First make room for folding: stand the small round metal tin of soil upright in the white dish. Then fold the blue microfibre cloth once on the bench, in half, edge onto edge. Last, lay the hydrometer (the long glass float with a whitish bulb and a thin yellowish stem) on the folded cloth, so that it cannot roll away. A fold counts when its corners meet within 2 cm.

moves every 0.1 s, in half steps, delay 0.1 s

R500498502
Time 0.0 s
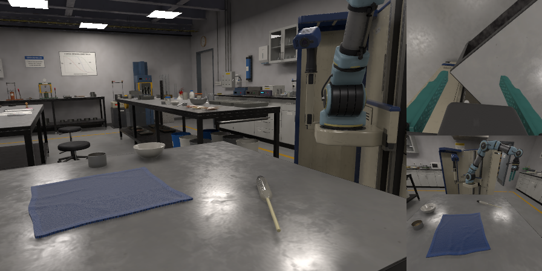C510 R600511360500600500404500530080e608429449

R489500509498502500500
R471504522498504500500
R453506534498508502500
R442508540496510501500
R433508549496512501500
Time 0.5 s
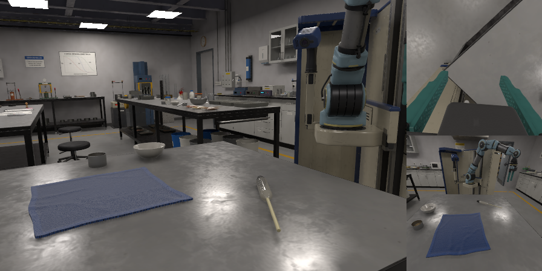C510 R593512365499600498406500534080e607427452

R422510556495514503500
R415512561494514503500
R412512562494514503500
R412512562494514503500
R413512560495514503500
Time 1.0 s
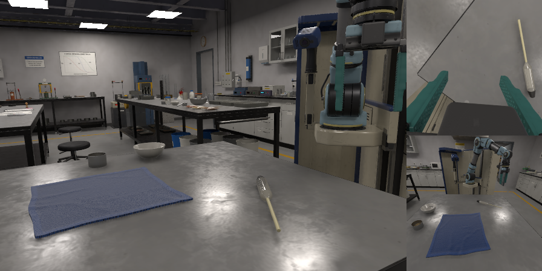C510 R571516380496600493411500545080e604423464

R413512560495514503500
R410514562495516503500
R412512562495516503500
R413512560495514505500
R415512561495514505500
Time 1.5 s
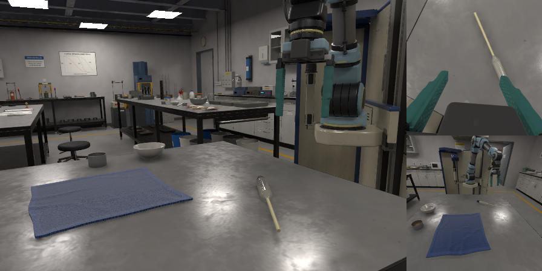C510 R547519397493599489418500557080e600421471

R412512562495516505500
R412512562495516503500
R412512562495514503500
R411512560495514505500
R410512562495516505500
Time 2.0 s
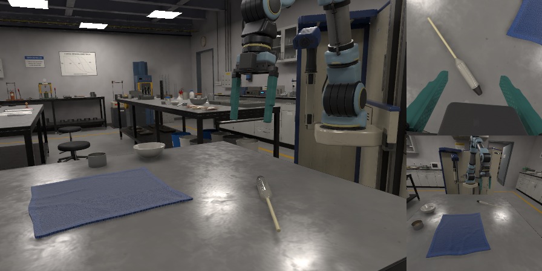C510 R523523413487598486427500568080e594421474

R413514560495516505500
R412514562495514505500
R410512562495514505500
R413512560495514505500
R413512560497516508500
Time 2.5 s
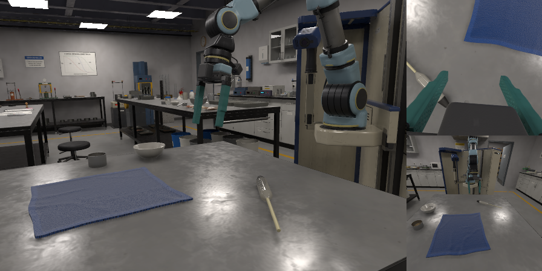C510 R498527430481597484437501578080e584424476

R412512562497516508500
R413512560497514506500
R410512562495514505500
R412512562495516505500
R412512562497516508500
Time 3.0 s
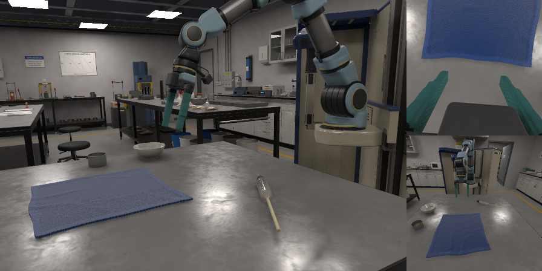C510 R474531447474595484448501586080e571430477

R412512562499514508500
R410512562497514508500
R410512564497516508500
R412512562497516506500
R412512562497516506500
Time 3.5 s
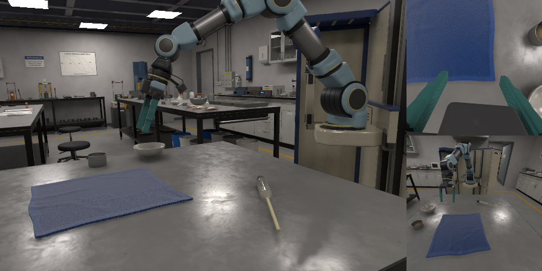C510 R450535463466593486461500592080e556440481

R410512562497514508500
R411512560499514508500
R413512560499516508500
R417512559499514508500
R423510556499512508500
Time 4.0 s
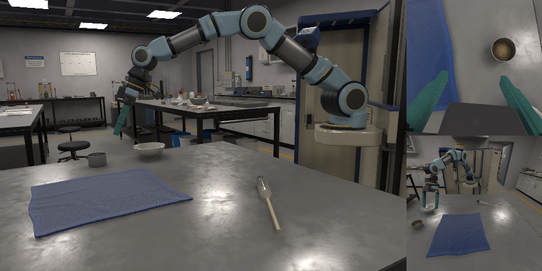C510 R425539480459591489475500597080e540455486

R433508547499512508500
R442506542499510506500
R460504529499508504500
R482502514
hold
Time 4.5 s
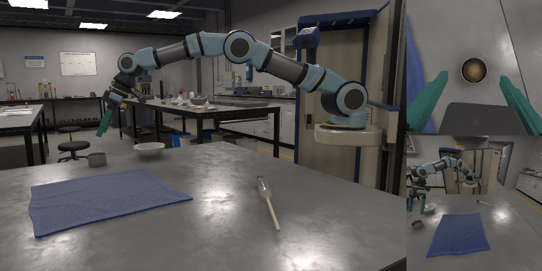C510 R410541490455589492483500599080e529472492

hold
hold
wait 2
R502496498
hold
R502496500
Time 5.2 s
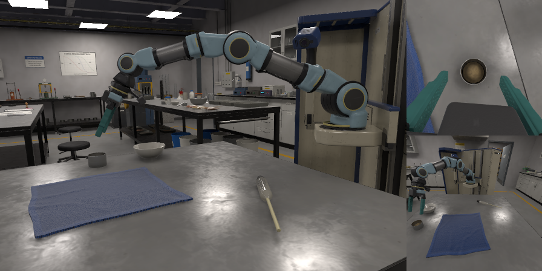C510 R410541490455589492483500599080e528472492

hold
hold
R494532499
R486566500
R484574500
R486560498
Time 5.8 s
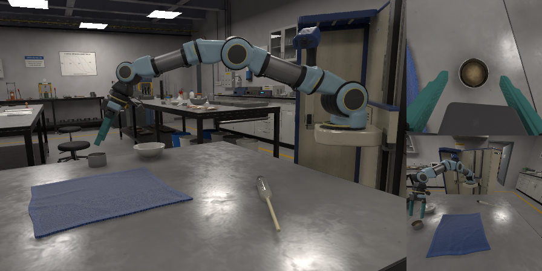C510 R408550490455589493483500599080e526477492

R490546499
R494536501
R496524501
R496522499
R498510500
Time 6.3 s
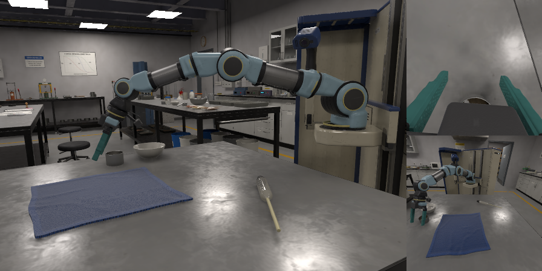C510 R406561490455589492483500599080e523486493

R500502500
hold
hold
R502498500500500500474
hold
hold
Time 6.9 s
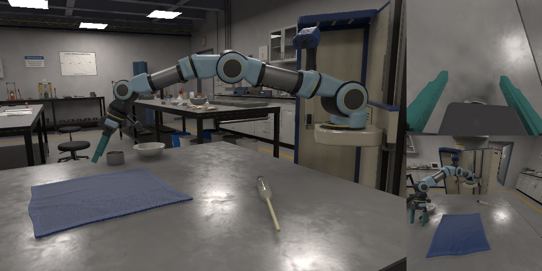C510 R405563490455589492483500599080e522487493

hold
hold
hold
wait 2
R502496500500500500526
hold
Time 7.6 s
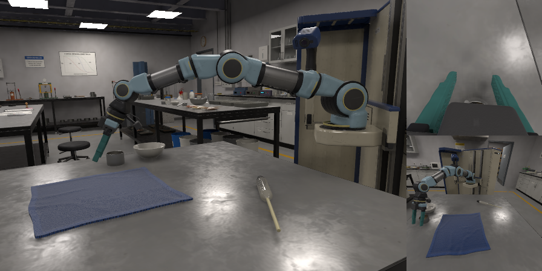C510 R405563490455589492483500599054e522487493

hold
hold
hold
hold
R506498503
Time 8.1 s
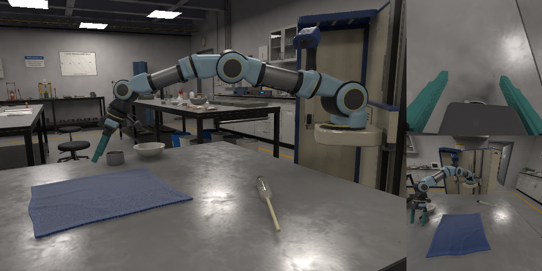C510 R405562490455589492483500599080e522487493

R515498510501500496500
R524498514501500492500
R535500513502500488500
R541498508502500486500
R544498506502500484500
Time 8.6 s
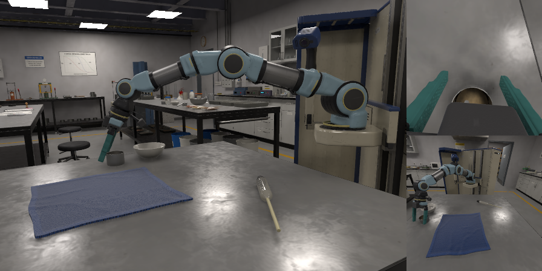C510 R411563492461592493483500599080e524484493

R544498506502500486500e506480489
R537498507502500488500
R528500504501498490500
hold
hold
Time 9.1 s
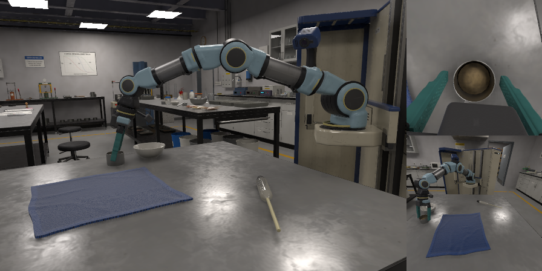C510 R420563494471596494482500598080e525479491

hold
R502498500500502500474
hold
hold
hold
hold
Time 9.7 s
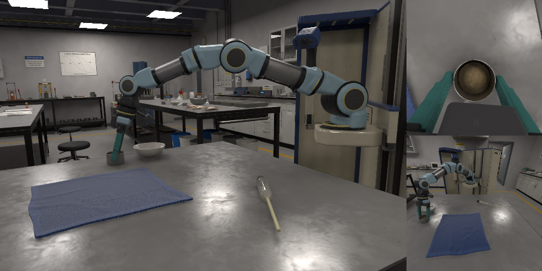C510 R420563494471596495483500599060e525479491

hold
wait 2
R506484501500498500496
R512468502
R518456503
R522454503
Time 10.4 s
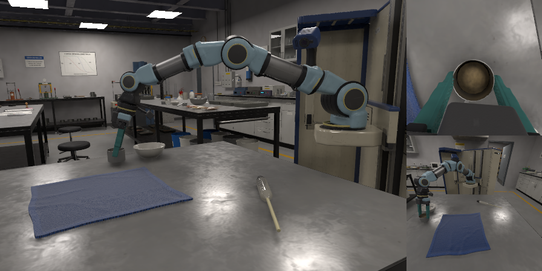C510 R421559494471596495482500598057e527476491

R535448513
R549446525
R561458543
R565476554
R559490553
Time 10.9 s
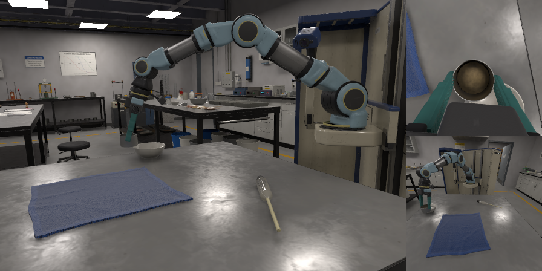C510 R433547501471595495483500598057e536460493

R552496546
R545498541
R537498536500502500500
R521498521
hold
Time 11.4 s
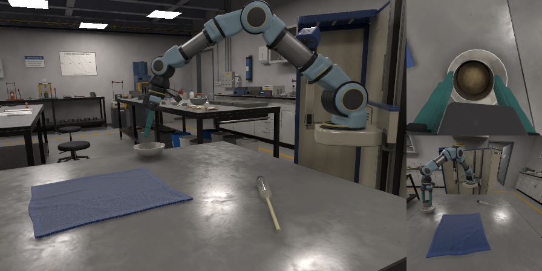C510 R445547512471595495483500599057e544449499

R502500500
hold
R502504502
R503532505
R505560509
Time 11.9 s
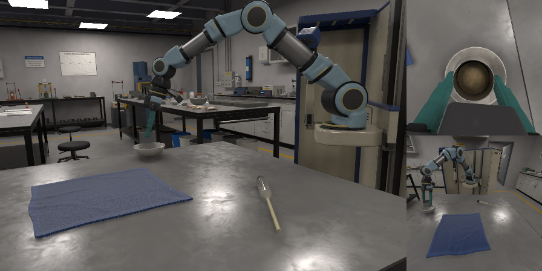C510 R445548513471596495483500599057e544449499

R507560509
R505540507
R504528503
R502518502
R502508502
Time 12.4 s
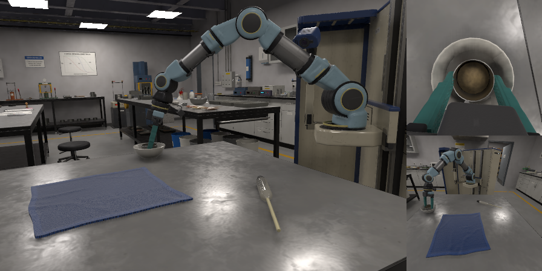C510 R446561514471596495483500599057e540453501

hold
hold
R504504503500500500512
hold
hold
hold
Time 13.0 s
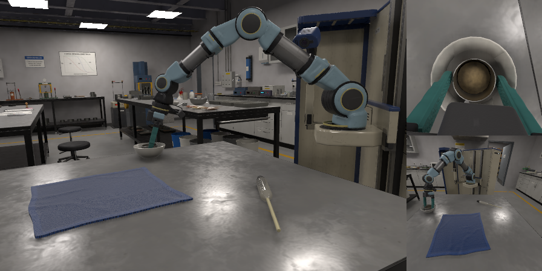C510 R446562515471595495483500599069e540453502

R502486500
R506466501
R512444500500498500500
R515434494
R520442471501490496500
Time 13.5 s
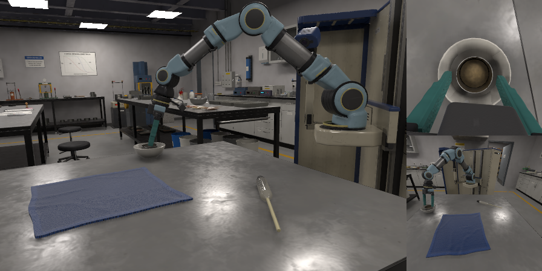C510 R448554515471595495482500598069e543450501

R528464433503478494500
R533482406503470492500
R534494400503468492500
R533498398503468492500
R533500398503468492500
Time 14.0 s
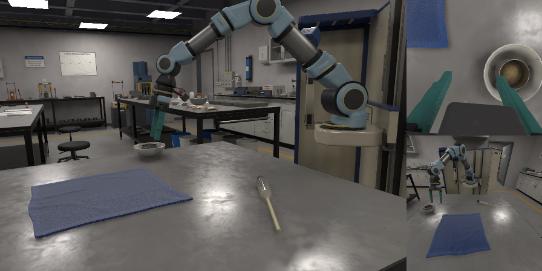C510 R456547494478597491461500592069e549443495

R533498398503468492500
R533498396503466492500
R533500398505466493500
R533500398505468493500
R532500400505468493500e505506452
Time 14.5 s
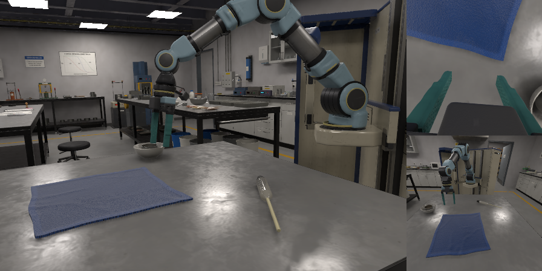C510 R464547466488599490434500575069e552442485

R532498401505468495500
R532500400507468495500
R532500401507468495500
R533504398507468495500
R532506401507468495500
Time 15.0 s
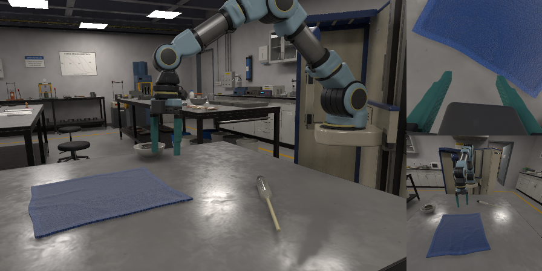C510 R473548438496600493415500552069e553445472

R529510407506470497500
R526512413506472499500
R525514425506476499500
R521514434504480499500
R515512454502486498500
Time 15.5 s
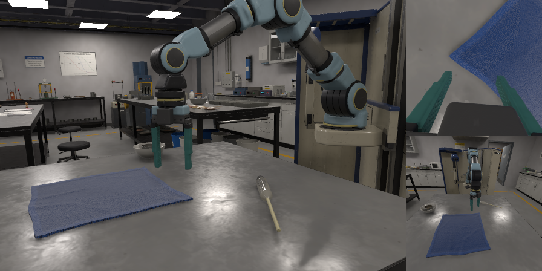C510 R480551415499600499404500529069e552451459

R507504481
R502500498500498500500
hold
hold
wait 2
R500498502
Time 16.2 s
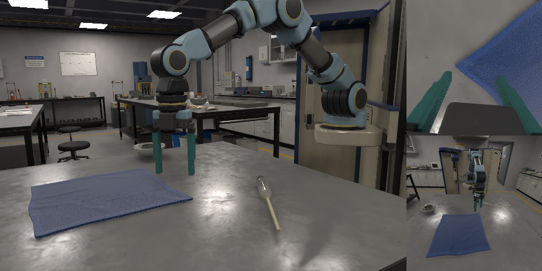C510 R482553411500600500403500524069e552454456

hold
hold
hold
R506536503500498500473
R510570503
R510570503500498500500
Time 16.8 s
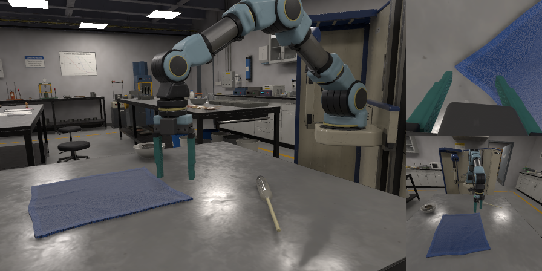C510 R482558411500600500403500523062e551455456

R508548501500498500500
R506530501500498500500
R504520501
R504510501
hold
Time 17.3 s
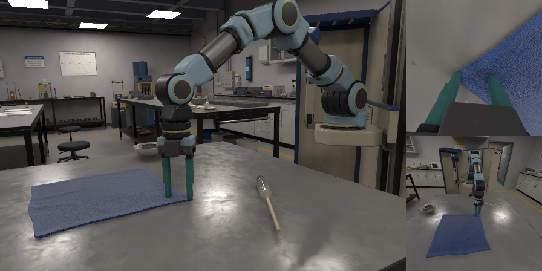C510 R483568411500600500402500522042e549459454

hold
R498508502500500498490
R492506503500500498490
R487506504500500500490
R489506505500500500490
R487506506500500500490
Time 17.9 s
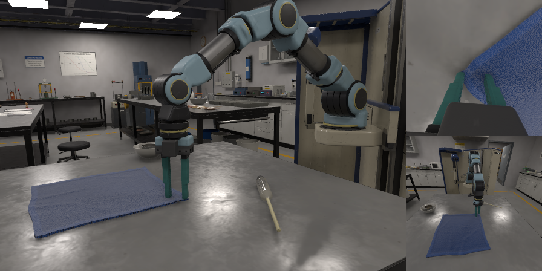C510 R482568412500600500402500522030e548460454

R489506505500500500490
R491506505500500500490
R497506504500500498494
R500506502500500498495
hold
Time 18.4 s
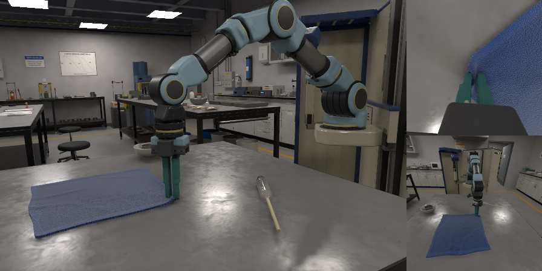C510 R479568412500600500402500522006e547461455

hold
R518498501500498500500
R536490501500498500490
R551486499500498500500
R561484498500496500500
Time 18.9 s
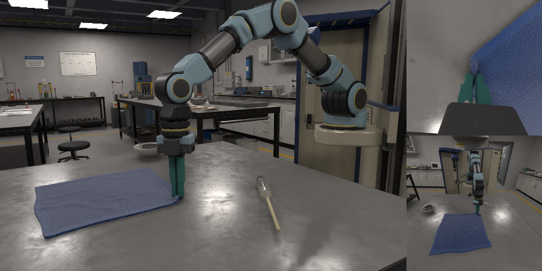C510 R484567412500600500402500521004e549458455

R577488495500494500500
R590492494
R587496496500496500500
R577498495500494500500
R565498497
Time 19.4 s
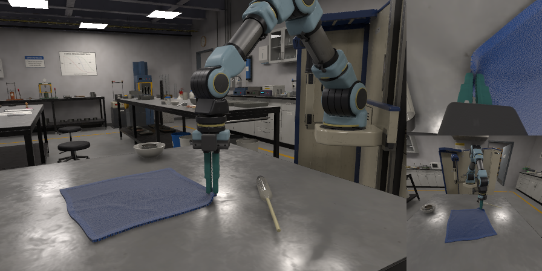C510 R505565411499600499401499517004e560446456

R555498498502498498500
R531498498
R510498499
hold
hold
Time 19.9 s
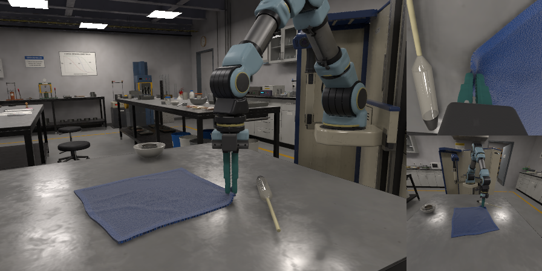C510 R514565410500600500401500516004e566442455

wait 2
R499480506
R496462512
R494446517
R490438525500498500500
R482434542
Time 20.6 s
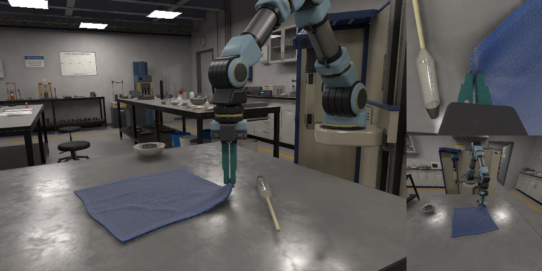C510 R513558413500600500401500516004e568439459

R472436559
R460448571
R453464578500500500500
R446486581
R442502579
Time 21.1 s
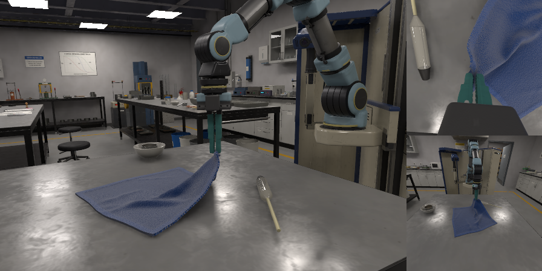C510 R504544428500600500401500515004e570433470

R443526573
R446542567
R445552563500508502500
R446552557500518502500e455534504
R457544545500526502500e464530497
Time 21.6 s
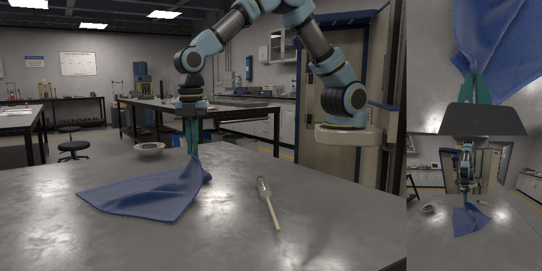C510 R489551448500600500402500518004e559438476

R469530532500534500500
R483514518500538500500
R493506507500540500500
R498500502500538502500
R497500504500538500500
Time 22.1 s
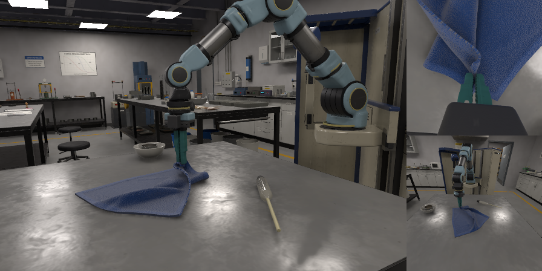C510 R481559455500600500412500547004e553443474

R497500504500540500500
R498502502500540500500
R497502504500540500500
R497502504500538500500
R498500502500538500500
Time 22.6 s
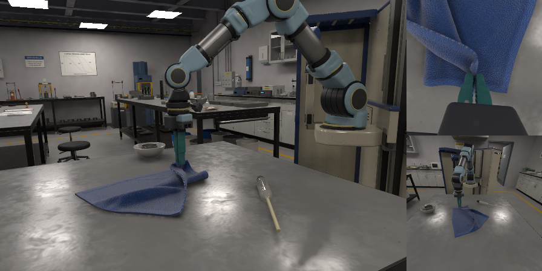C510 R480559456500600500434500575004e553444471

R497500504500540500500
R498500502500540500500
R498500502500538500500
R500498502500538500500
R500498502500540500500
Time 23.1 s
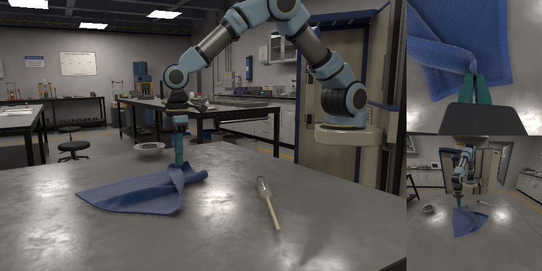C510 R480560456500600500465500594004e554445468

R500500502500538498500
R498500502500538498500
R498500502500538500500
R500498502500536502500
R500498502500532500500
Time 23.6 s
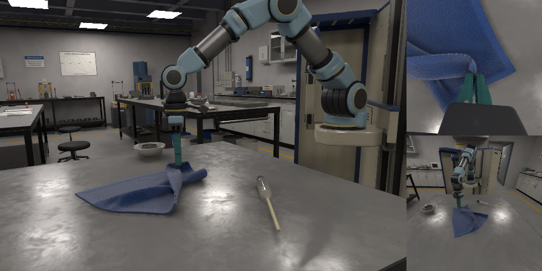C510 R479560456500600500500500600004e554447465

R500498500500526500500
R500500500500514500500
hold
R500498502
hold
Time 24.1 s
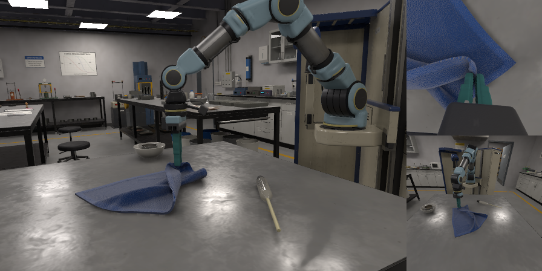C510 R479560457500600500519500598004e554447463

R499498504
R492502517500490500500
R482508530500480500500
R484516528500484500500
R492522517
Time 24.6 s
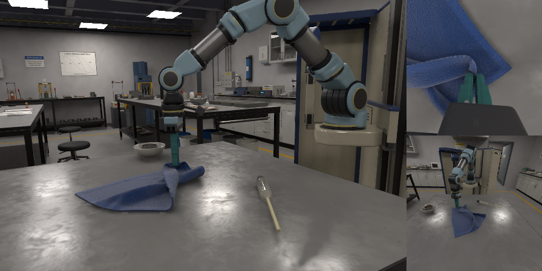C510 R476562461500600500510500600004e552448466

R497514508500498502500
R499504504
hold
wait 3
R502498498
hold
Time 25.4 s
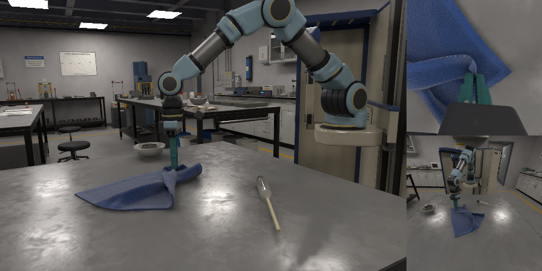C510 R475564462500600500508500600004e550450467

hold
hold
R500498500500500500538
hold
hold
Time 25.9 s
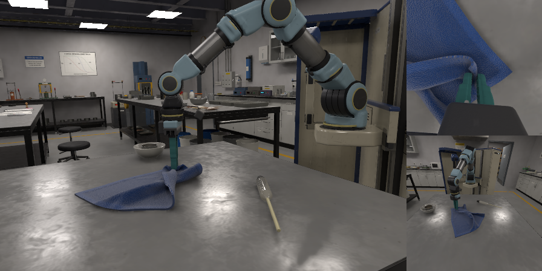C510 R475564462500600500508500600012e550450467

hold
hold
hold
hold
hold
R502488500
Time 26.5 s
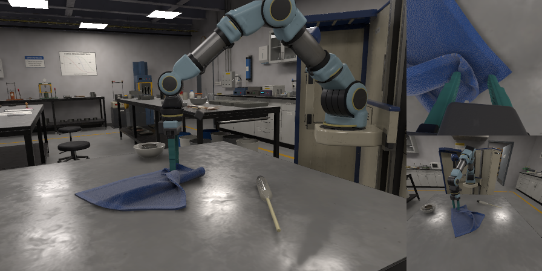C510 R475564462500600500508500600042e550450467

R502466500
R503448492500496500500
R505442480500490500500
R507450463500480500500
R510464445500470500500
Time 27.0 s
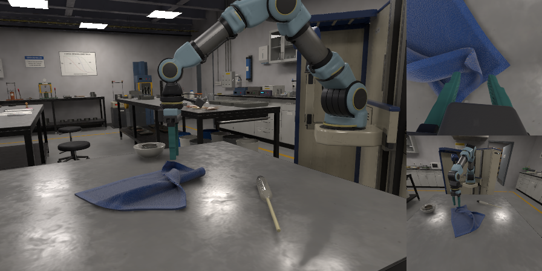C510 R476554459499600500502500600042e554446467

R510476431500466500500
R510478429500466500500
R512482427500464500500
R512488429500464500500e508508473
R512494429500464500500
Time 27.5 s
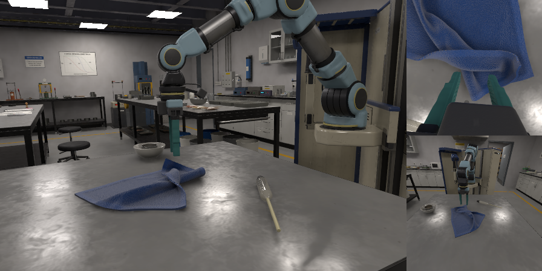C510 R479548440500600500471500596042e557445463

R512500429500464500500
R512506429500464500500
R512512429500464500500
R510512431500466500500
R509512439500470500500
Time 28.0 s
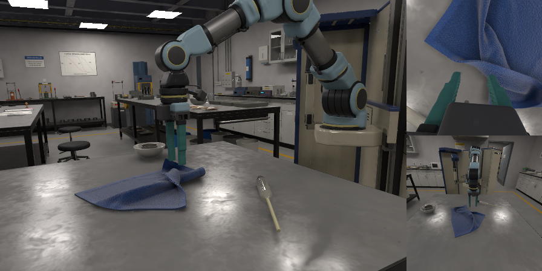C510 R482549421500600500440500580042e558449456

R509510447498474500500
R509510453498476500500
R507506467500482500500
R504502484
hold
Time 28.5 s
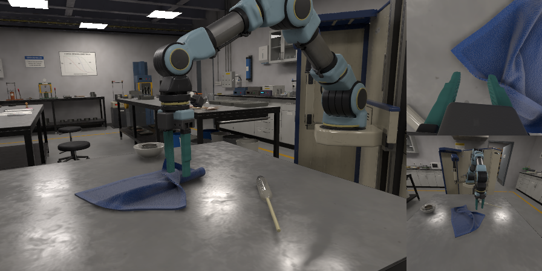C510 R484552409500600500425500566042e556454451

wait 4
R500498502
hold
hold
hold
R498526484500502500500
R497552467500504500500
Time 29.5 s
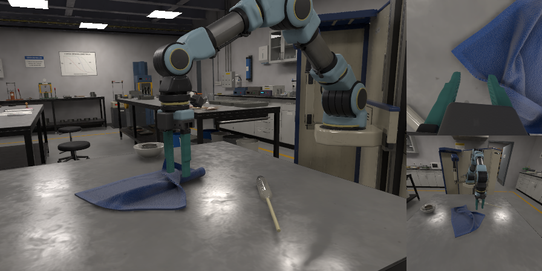C510 R484553408500600500425500566042e556454450

R497558465500504500500
R497546475
R498536486498502502500
R499526494
R502518500
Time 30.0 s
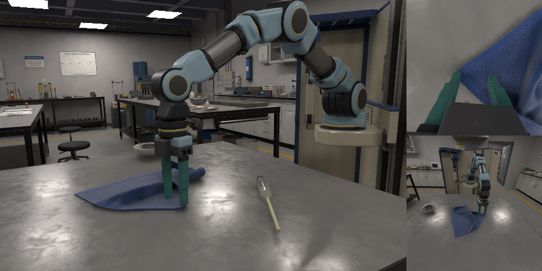C510 R483566401500600500427500568042e552463445

R502514500500500500500
hold
R502506500
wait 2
R497506504500500500490
R493506507500500500490
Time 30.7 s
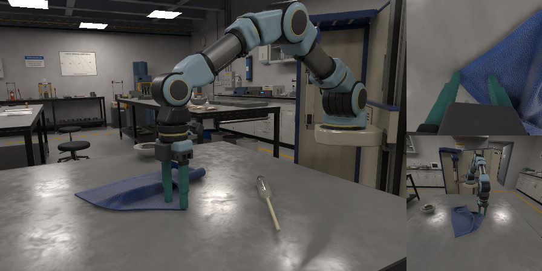C510 R483568401499600500427500569042e552464444

R490506511500500498490
R492506513500500498490
R490506513500500500490
R492506511500500500490
R495506509500500500490
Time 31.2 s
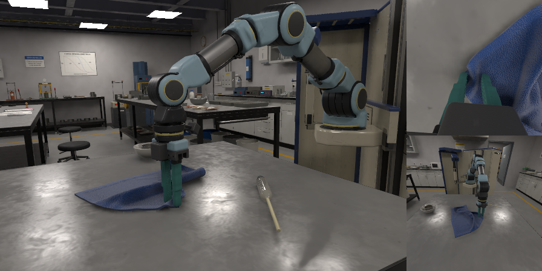C510 R480568403499600500427500568018e550465445

R499506504500500498493
R501506504500500498494
R502506502500500500500
hold
hold
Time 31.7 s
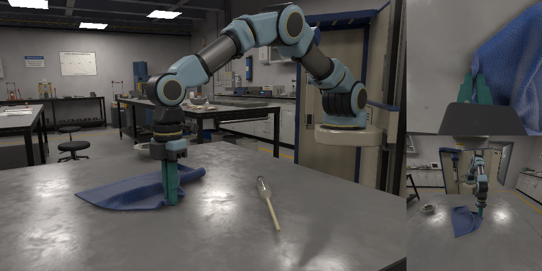C510 R479568404499600500427500568005e550465446

R495488507500494498490
R488470512500488498500
R479450517500482500500
R475440519500476500500
R464434529500472500500
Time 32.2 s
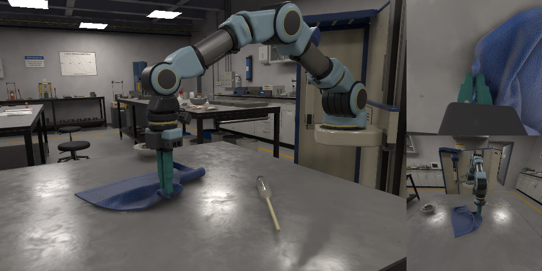C510 R476560407500600500420500561004e549464448

R451432535500466500500
R436438537500464502500
R428452536499462506500
R423472534497462510500
R419490529496464514500
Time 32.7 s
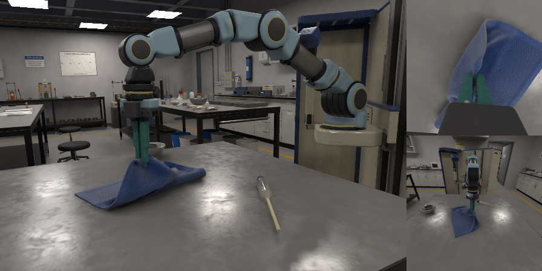C510 R460545416497600499405498532004e542467456

R422514521496468518500
R429528514495474522500
R440532512495478522500
R448528511496480518500
R469516508496488512500
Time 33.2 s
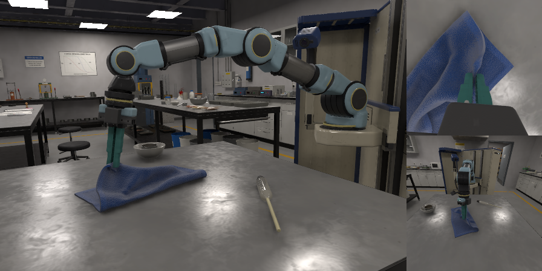C510 R441551420483598493402483507004e534476461

hold
hold
hold
hold
hold
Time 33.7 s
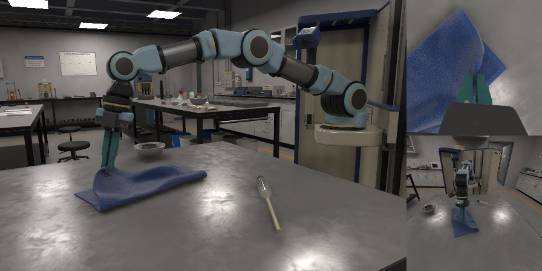C510 R438552421480598491402480504004e533478462

R502498500
R502498498
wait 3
R475508503496498512500
R453520502493498521500
R459528502493500519500
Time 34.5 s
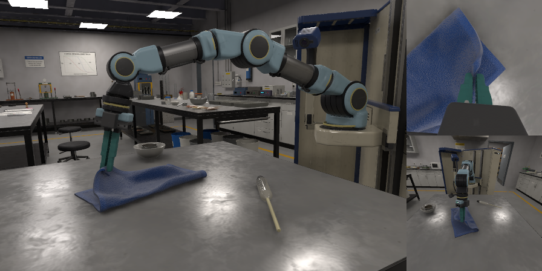C510 R436553421477597490403477504004e533478463

R476530501496500512500
R486528502
R492524501
R496512499500500502500
hold
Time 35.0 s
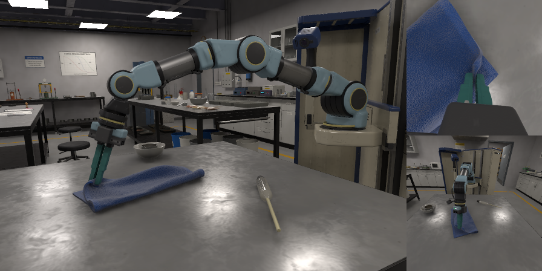C510 R429561421469594487405469505004e531482463

R502498500
hold
hold
R500496500500500500538
hold
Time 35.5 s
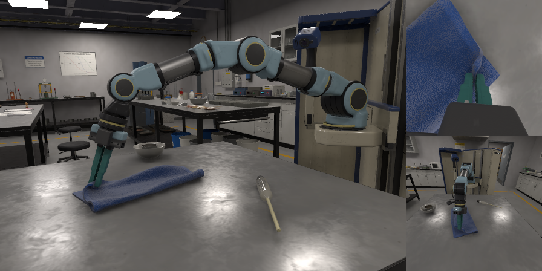C510 R429562421468594487405469505004e531482463

hold
hold
hold
hold
R502494500
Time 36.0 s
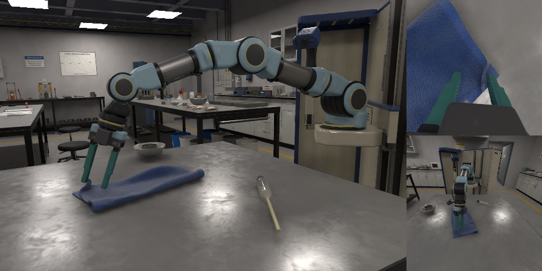C510 R429562421468594487405469505042e531482463

R508478503
R513458506
R520446513500506498500
R526446520503512494500
R532460529503520492500
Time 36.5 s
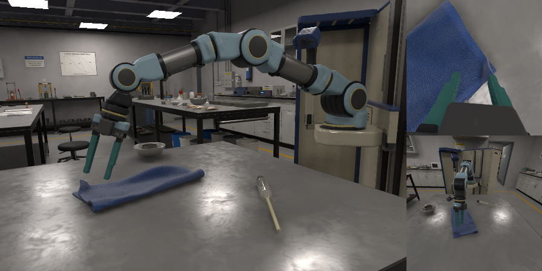C510 R431555422468594487405469506042e533476464

R537478538504526488500
R539486542504530486500
R539488542502532486500
R539488540502532486500
R539490542502532484500
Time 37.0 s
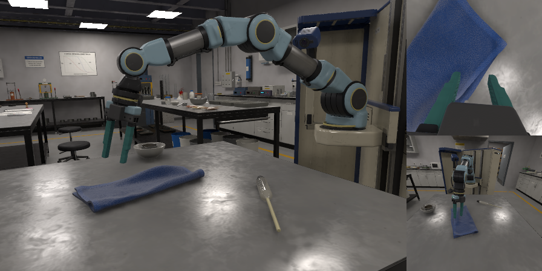C510 R441548432476597497407478529042e538466465

R539488540500532486500
R539488542498532486500e514478504
R539488540498532486500e511480506
R537490540498530486500
R533490539498528488500
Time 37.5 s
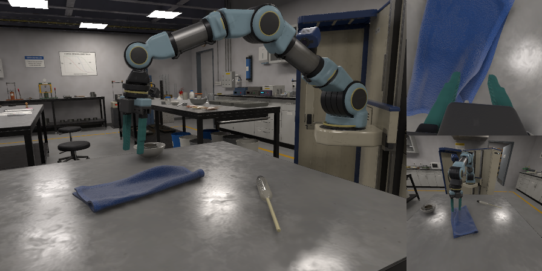C510 R451546442489599502417490555042e542460466

R530490532497526490500
R527492526497522490500
R523492523497518492500
R514494516499512496500
hold
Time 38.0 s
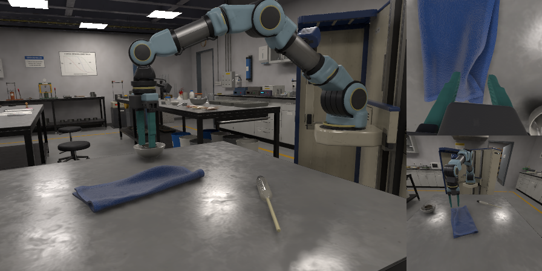C510 R458544451499600500432499573042e544455470

hold
hold
hold
R504500503500492500493
R505504507500482500500
R505506509500476500500
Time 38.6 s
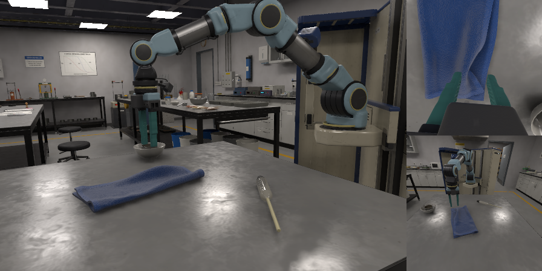C510 R459544452500600500430500572035e544455471

R505506509500472500500
R507506511500468500500
R508508515500464500500
R508510513500462500500
R508510513500462500500
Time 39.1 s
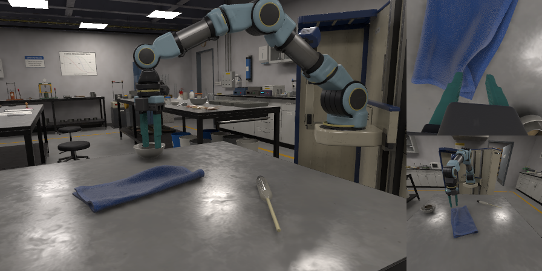C510 R461546455500600500412500548035e544453474

R508510513500462500500
R508510515500462500500
R506510513500462500500
R508510515500462500500
R508510513500462500500
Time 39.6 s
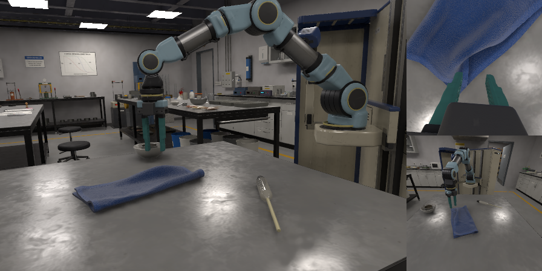C510 R462550459500600500401500513035e544452478

R506508513500462502500
R509510511500462500500
R508510515500462500500
R508510515500462500500
R508508513498464500500
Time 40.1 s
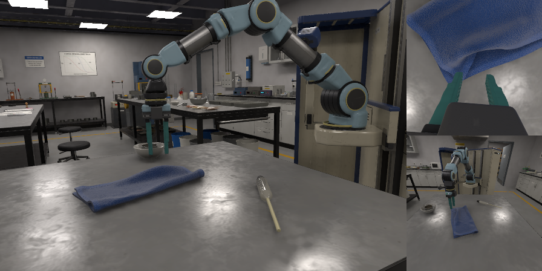C510 R464553462500600500403500478035e544451483

R507508511500466500500
R507508509500470500500
R505506509500476500500
R505504509500482500500
R503502505500490500500
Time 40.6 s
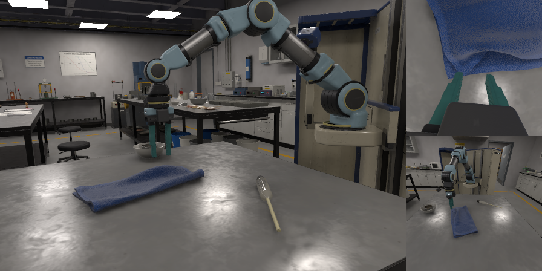C510 R465555465500600500413500452035e543451487

hold
hold
R496526497503500494507
R492550497506498489500
R492550497505500491500
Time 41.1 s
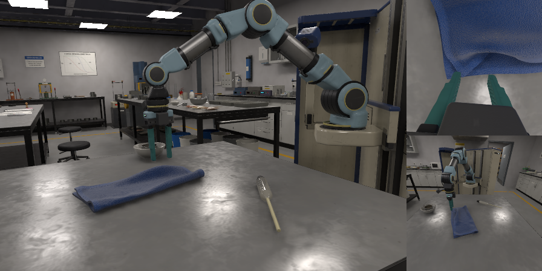C510 R465560465503600501414504449042e542453487

R496532499503500496500
R500524500
R502518500
R502508500
hold
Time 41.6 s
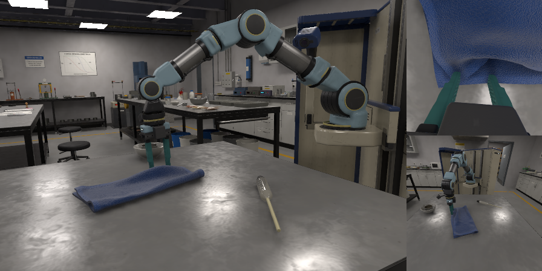C510 R464567465506600503415507448042e536460485

hold
R505504507500490500526
R510504514500480502500
R512502516499478504500
R510504514498480502500
R505504507498488500500
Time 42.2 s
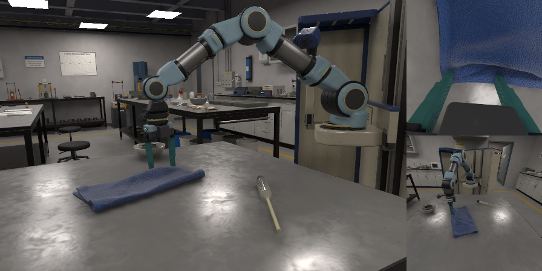C510 R466567467504600503422505438068e538458487

hold
hold
R505502505500498500507
R509502507
hold
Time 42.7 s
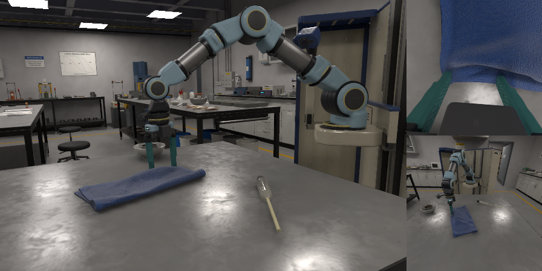C510 R466567468503600503424504435074e538457488

hold
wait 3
R502490500
R502476500
R502462500500502500500
R498452498500504500500
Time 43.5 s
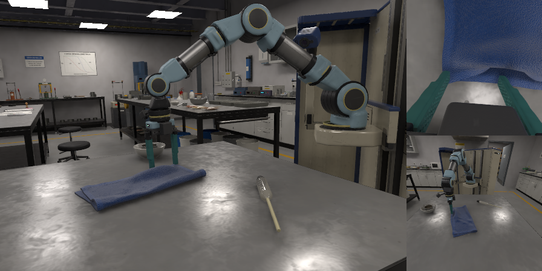C510 R467564468503600503424504435075e539455489

R489440490500510502500
R478434481500520502500
R469432473498528502500
R464436471498530502500
R464444471497530504500
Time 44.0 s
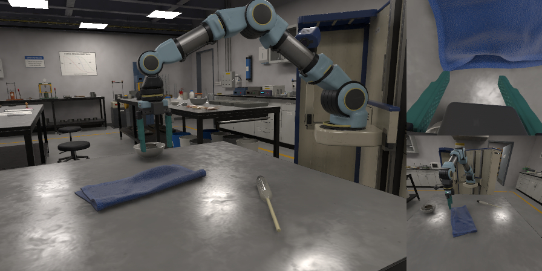C510 R461548464502600501414502448075e542453487

R469452473499528504500
R475456478500524502500
R478462481500520502500
R486478488
R497492495
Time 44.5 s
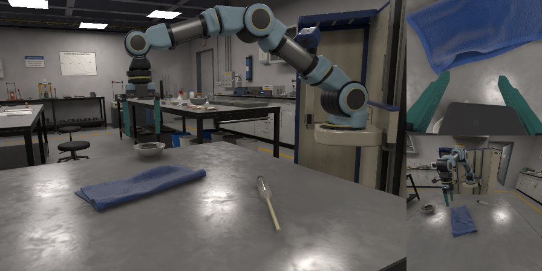C510 R453536457500600500405500469075e539456482

hold
hold
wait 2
R500498502
hold
hold
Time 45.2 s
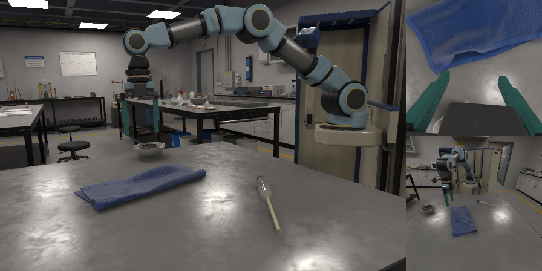C510 R453536457500600500405500469075e539457482

hold
R507512493500492500470
R514526486500482500500
R521534481500474500500
R521536481500470500500
R523542477498468500500
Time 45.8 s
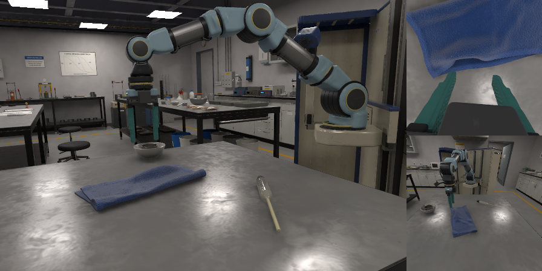C510 R456542454500600500411500455051e539457481

R523548477498466500500
R516554484500470500500e497508490
R507558491500478500500
R492560501500488500500
R478554511
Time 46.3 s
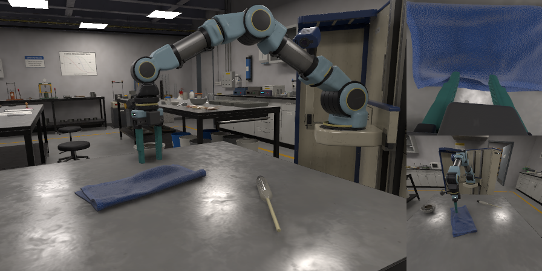C510 R460557450500600500425500434045e538458480

R474542511
R479528509
R485518506
R489512505
R495506503
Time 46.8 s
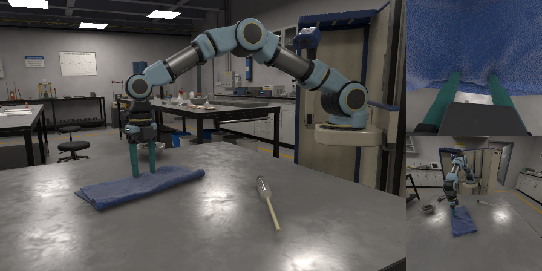C510 R454566452501600500425500433045e533467480

hold
hold
R500486500
R500470500
R502452502
R502438502500504502500
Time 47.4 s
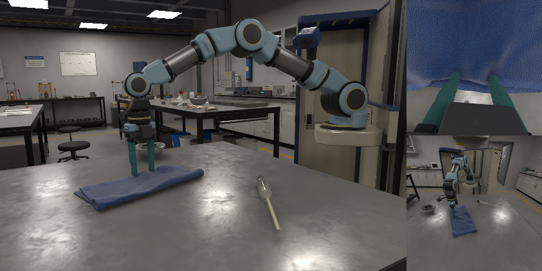C510 R453564452500600500425500433045e533467480

R499428504500518500500
R497424506500530500500
R497430506500532500500
R497436506500532500500
R499446506500530498500
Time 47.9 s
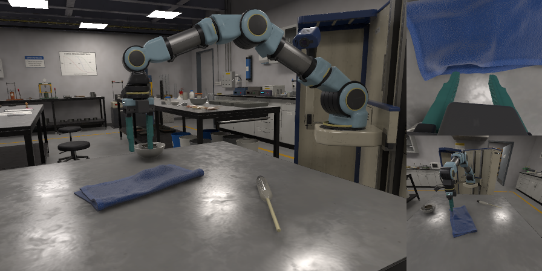C510 R453546453500600500415499448045e537461480

R499454506500524500500
R499472504500514500500
hold
hold
hold
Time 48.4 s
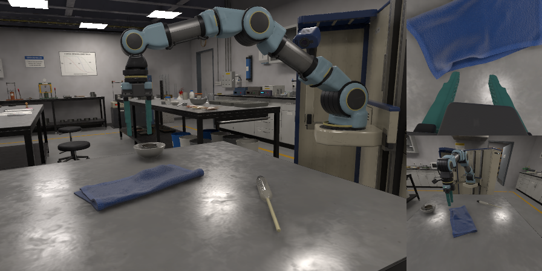C510 R452536454500600500407500464045e538459480

R523502491500502500515
R547508482500506500500
R562508474500510500500
R571512472500512500500
R584514463500512500500
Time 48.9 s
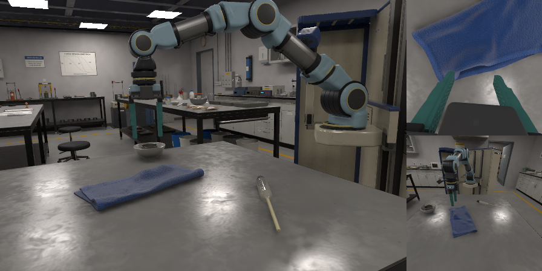C510 R460538451500600500405500468060e543452479

R597516459500514500500
R601516458500514500500
R603516458500514500500
R601516458500516498500
R601516458500516498500
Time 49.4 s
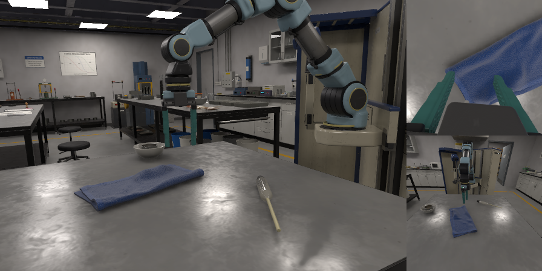C510 R485543440499600500402499480060e559439475

R599518459500516500500
R599516459500514500500
R601516458500514498500
R599516457500516498500
R592516460500514500500
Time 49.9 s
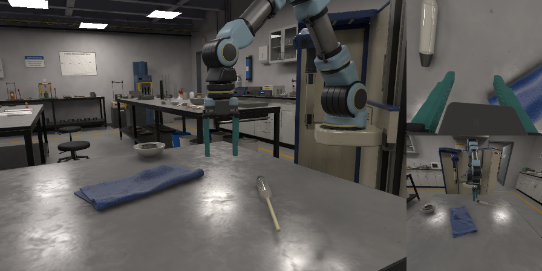C510 R512548429500600500400500495060e573431471

R584514465500512500500
R573512470500512498500
R562510474500510498500
R536506487
R513500496
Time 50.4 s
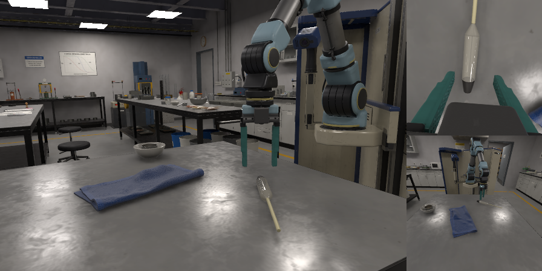C510 R534552420500600500400500506060e582428467

hold
R500498500498500500500
hold
hold
R498532502500500500496
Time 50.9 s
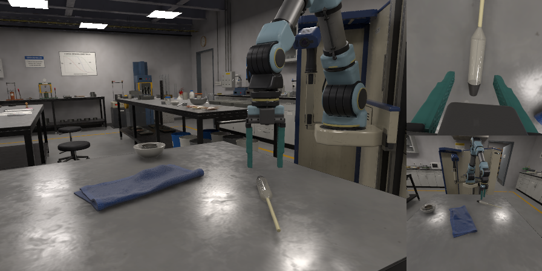C510 R536552419500600500400500507060e583428467

R498562502
R498562502
R498542500500498500500
R498532500
R498524500
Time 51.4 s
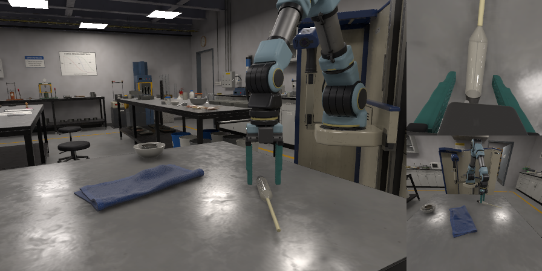C510 R535564419500600500400500506056e577432462

R500512502
hold
hold
R500498500
R500498500500500500468
hold
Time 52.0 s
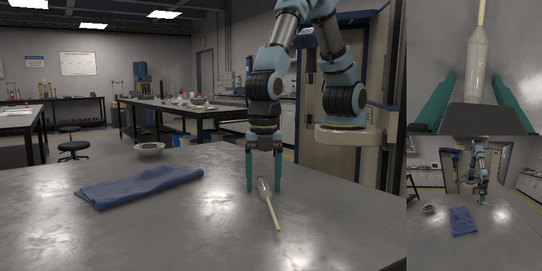C510 R535567419500600500400500506056e575434460

hold
hold
hold
hold
hold
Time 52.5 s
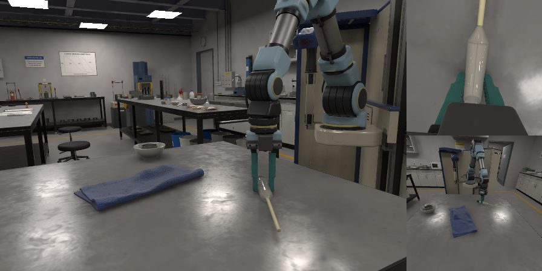C510 R535567419500600500400500506027e575434460

hold
R500482500
R500466500
R498452502
R491444505500502500500
R471438516500510500500
R447442529500518500500
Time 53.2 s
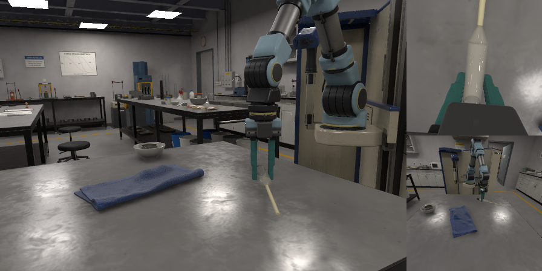C510 R534558419500600500400500507027e579430464

R424462538500526500500
R411488544500530500500e470514500
R406500547500532500500e460522496
R405502545500532502500
R405502547500532502500
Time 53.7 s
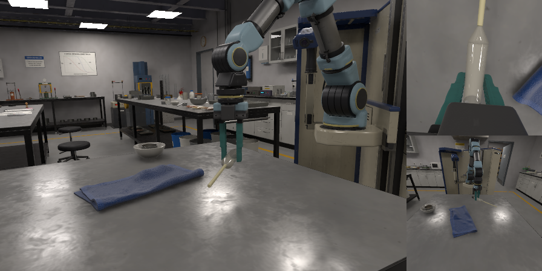C510 R514550429501600500405501530027e574431467

R406502547500530500500
R406500547500532500500
R407500545500532502500
R415500543500528502500
R426502536500524500500
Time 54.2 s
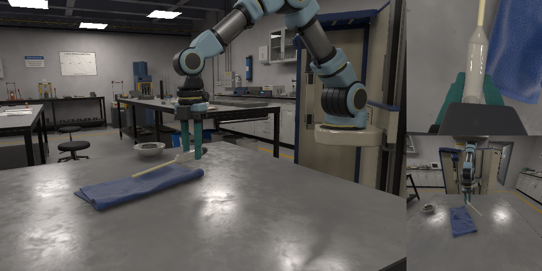C510 R488551442500600500418500557027e560440469

R437502532500522500500
R448500527500518502500
R469498516500510502500
hold
hold
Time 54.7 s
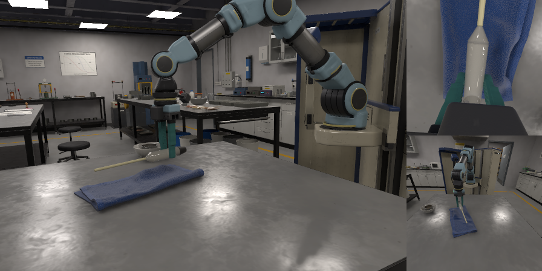C510 R472552449500600500429500571027e551448470

hold
hold
R502528500
R502556500
R502558500
R500538500
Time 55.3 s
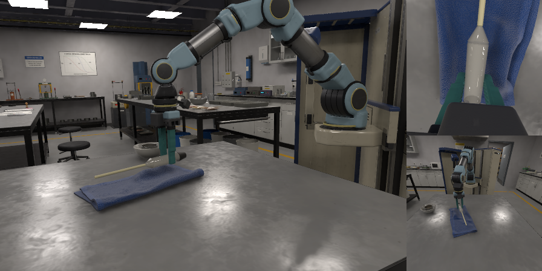C510 R472558449500600500429500571027e549450469

R502526500
R502518500
hold
hold
hold
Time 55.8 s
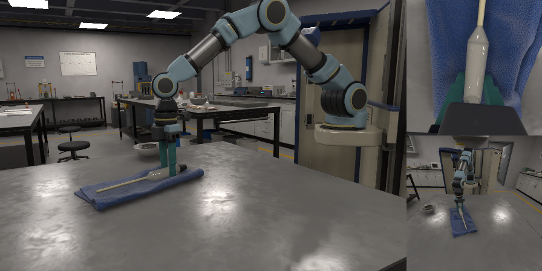C510 R472565449500600500429500571027e546453468

hold
R500500500500500500519
hold
hold
hold
hold
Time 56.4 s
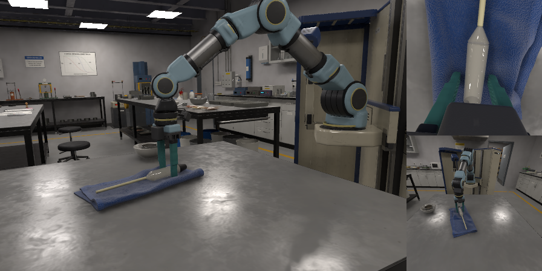C510 R472566449500600500429500571046e546453468

hold
R502484500
R502462500
R499440504
R499426508
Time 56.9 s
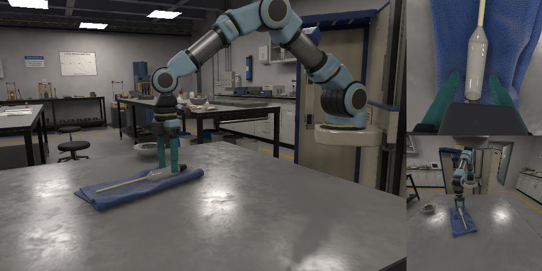C510 R472560449500600500429500571046e548452469

R497414520
R491402533500502500500
R490404541
R490410539500502500500
R491418535
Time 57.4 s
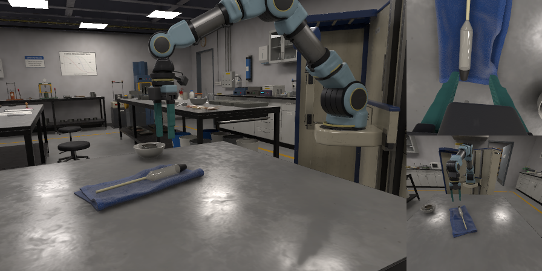C510 R470537456500600500430500571046e553444474

R492428531500502500500
R494448525
hold
R500494502
hold
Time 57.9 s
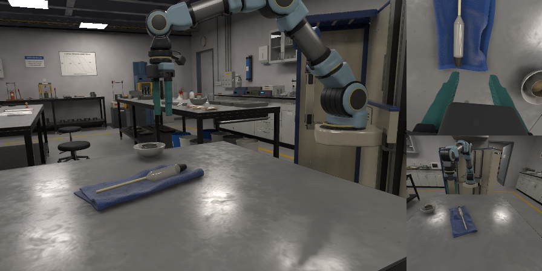C510 R469523462500600500431500572046e556440478

hold
hold
hold
hold
hold
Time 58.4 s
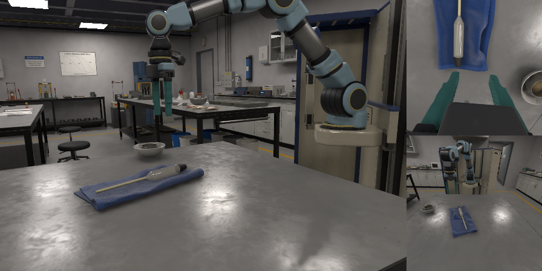C510 R469523462500600500431500572046e556440478

hold
hold
hold
hold
hold
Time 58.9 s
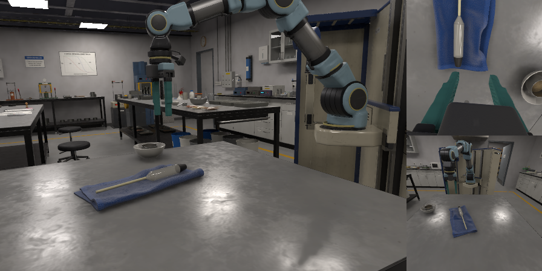C510 R469524462500600500431500572046e556440478

done
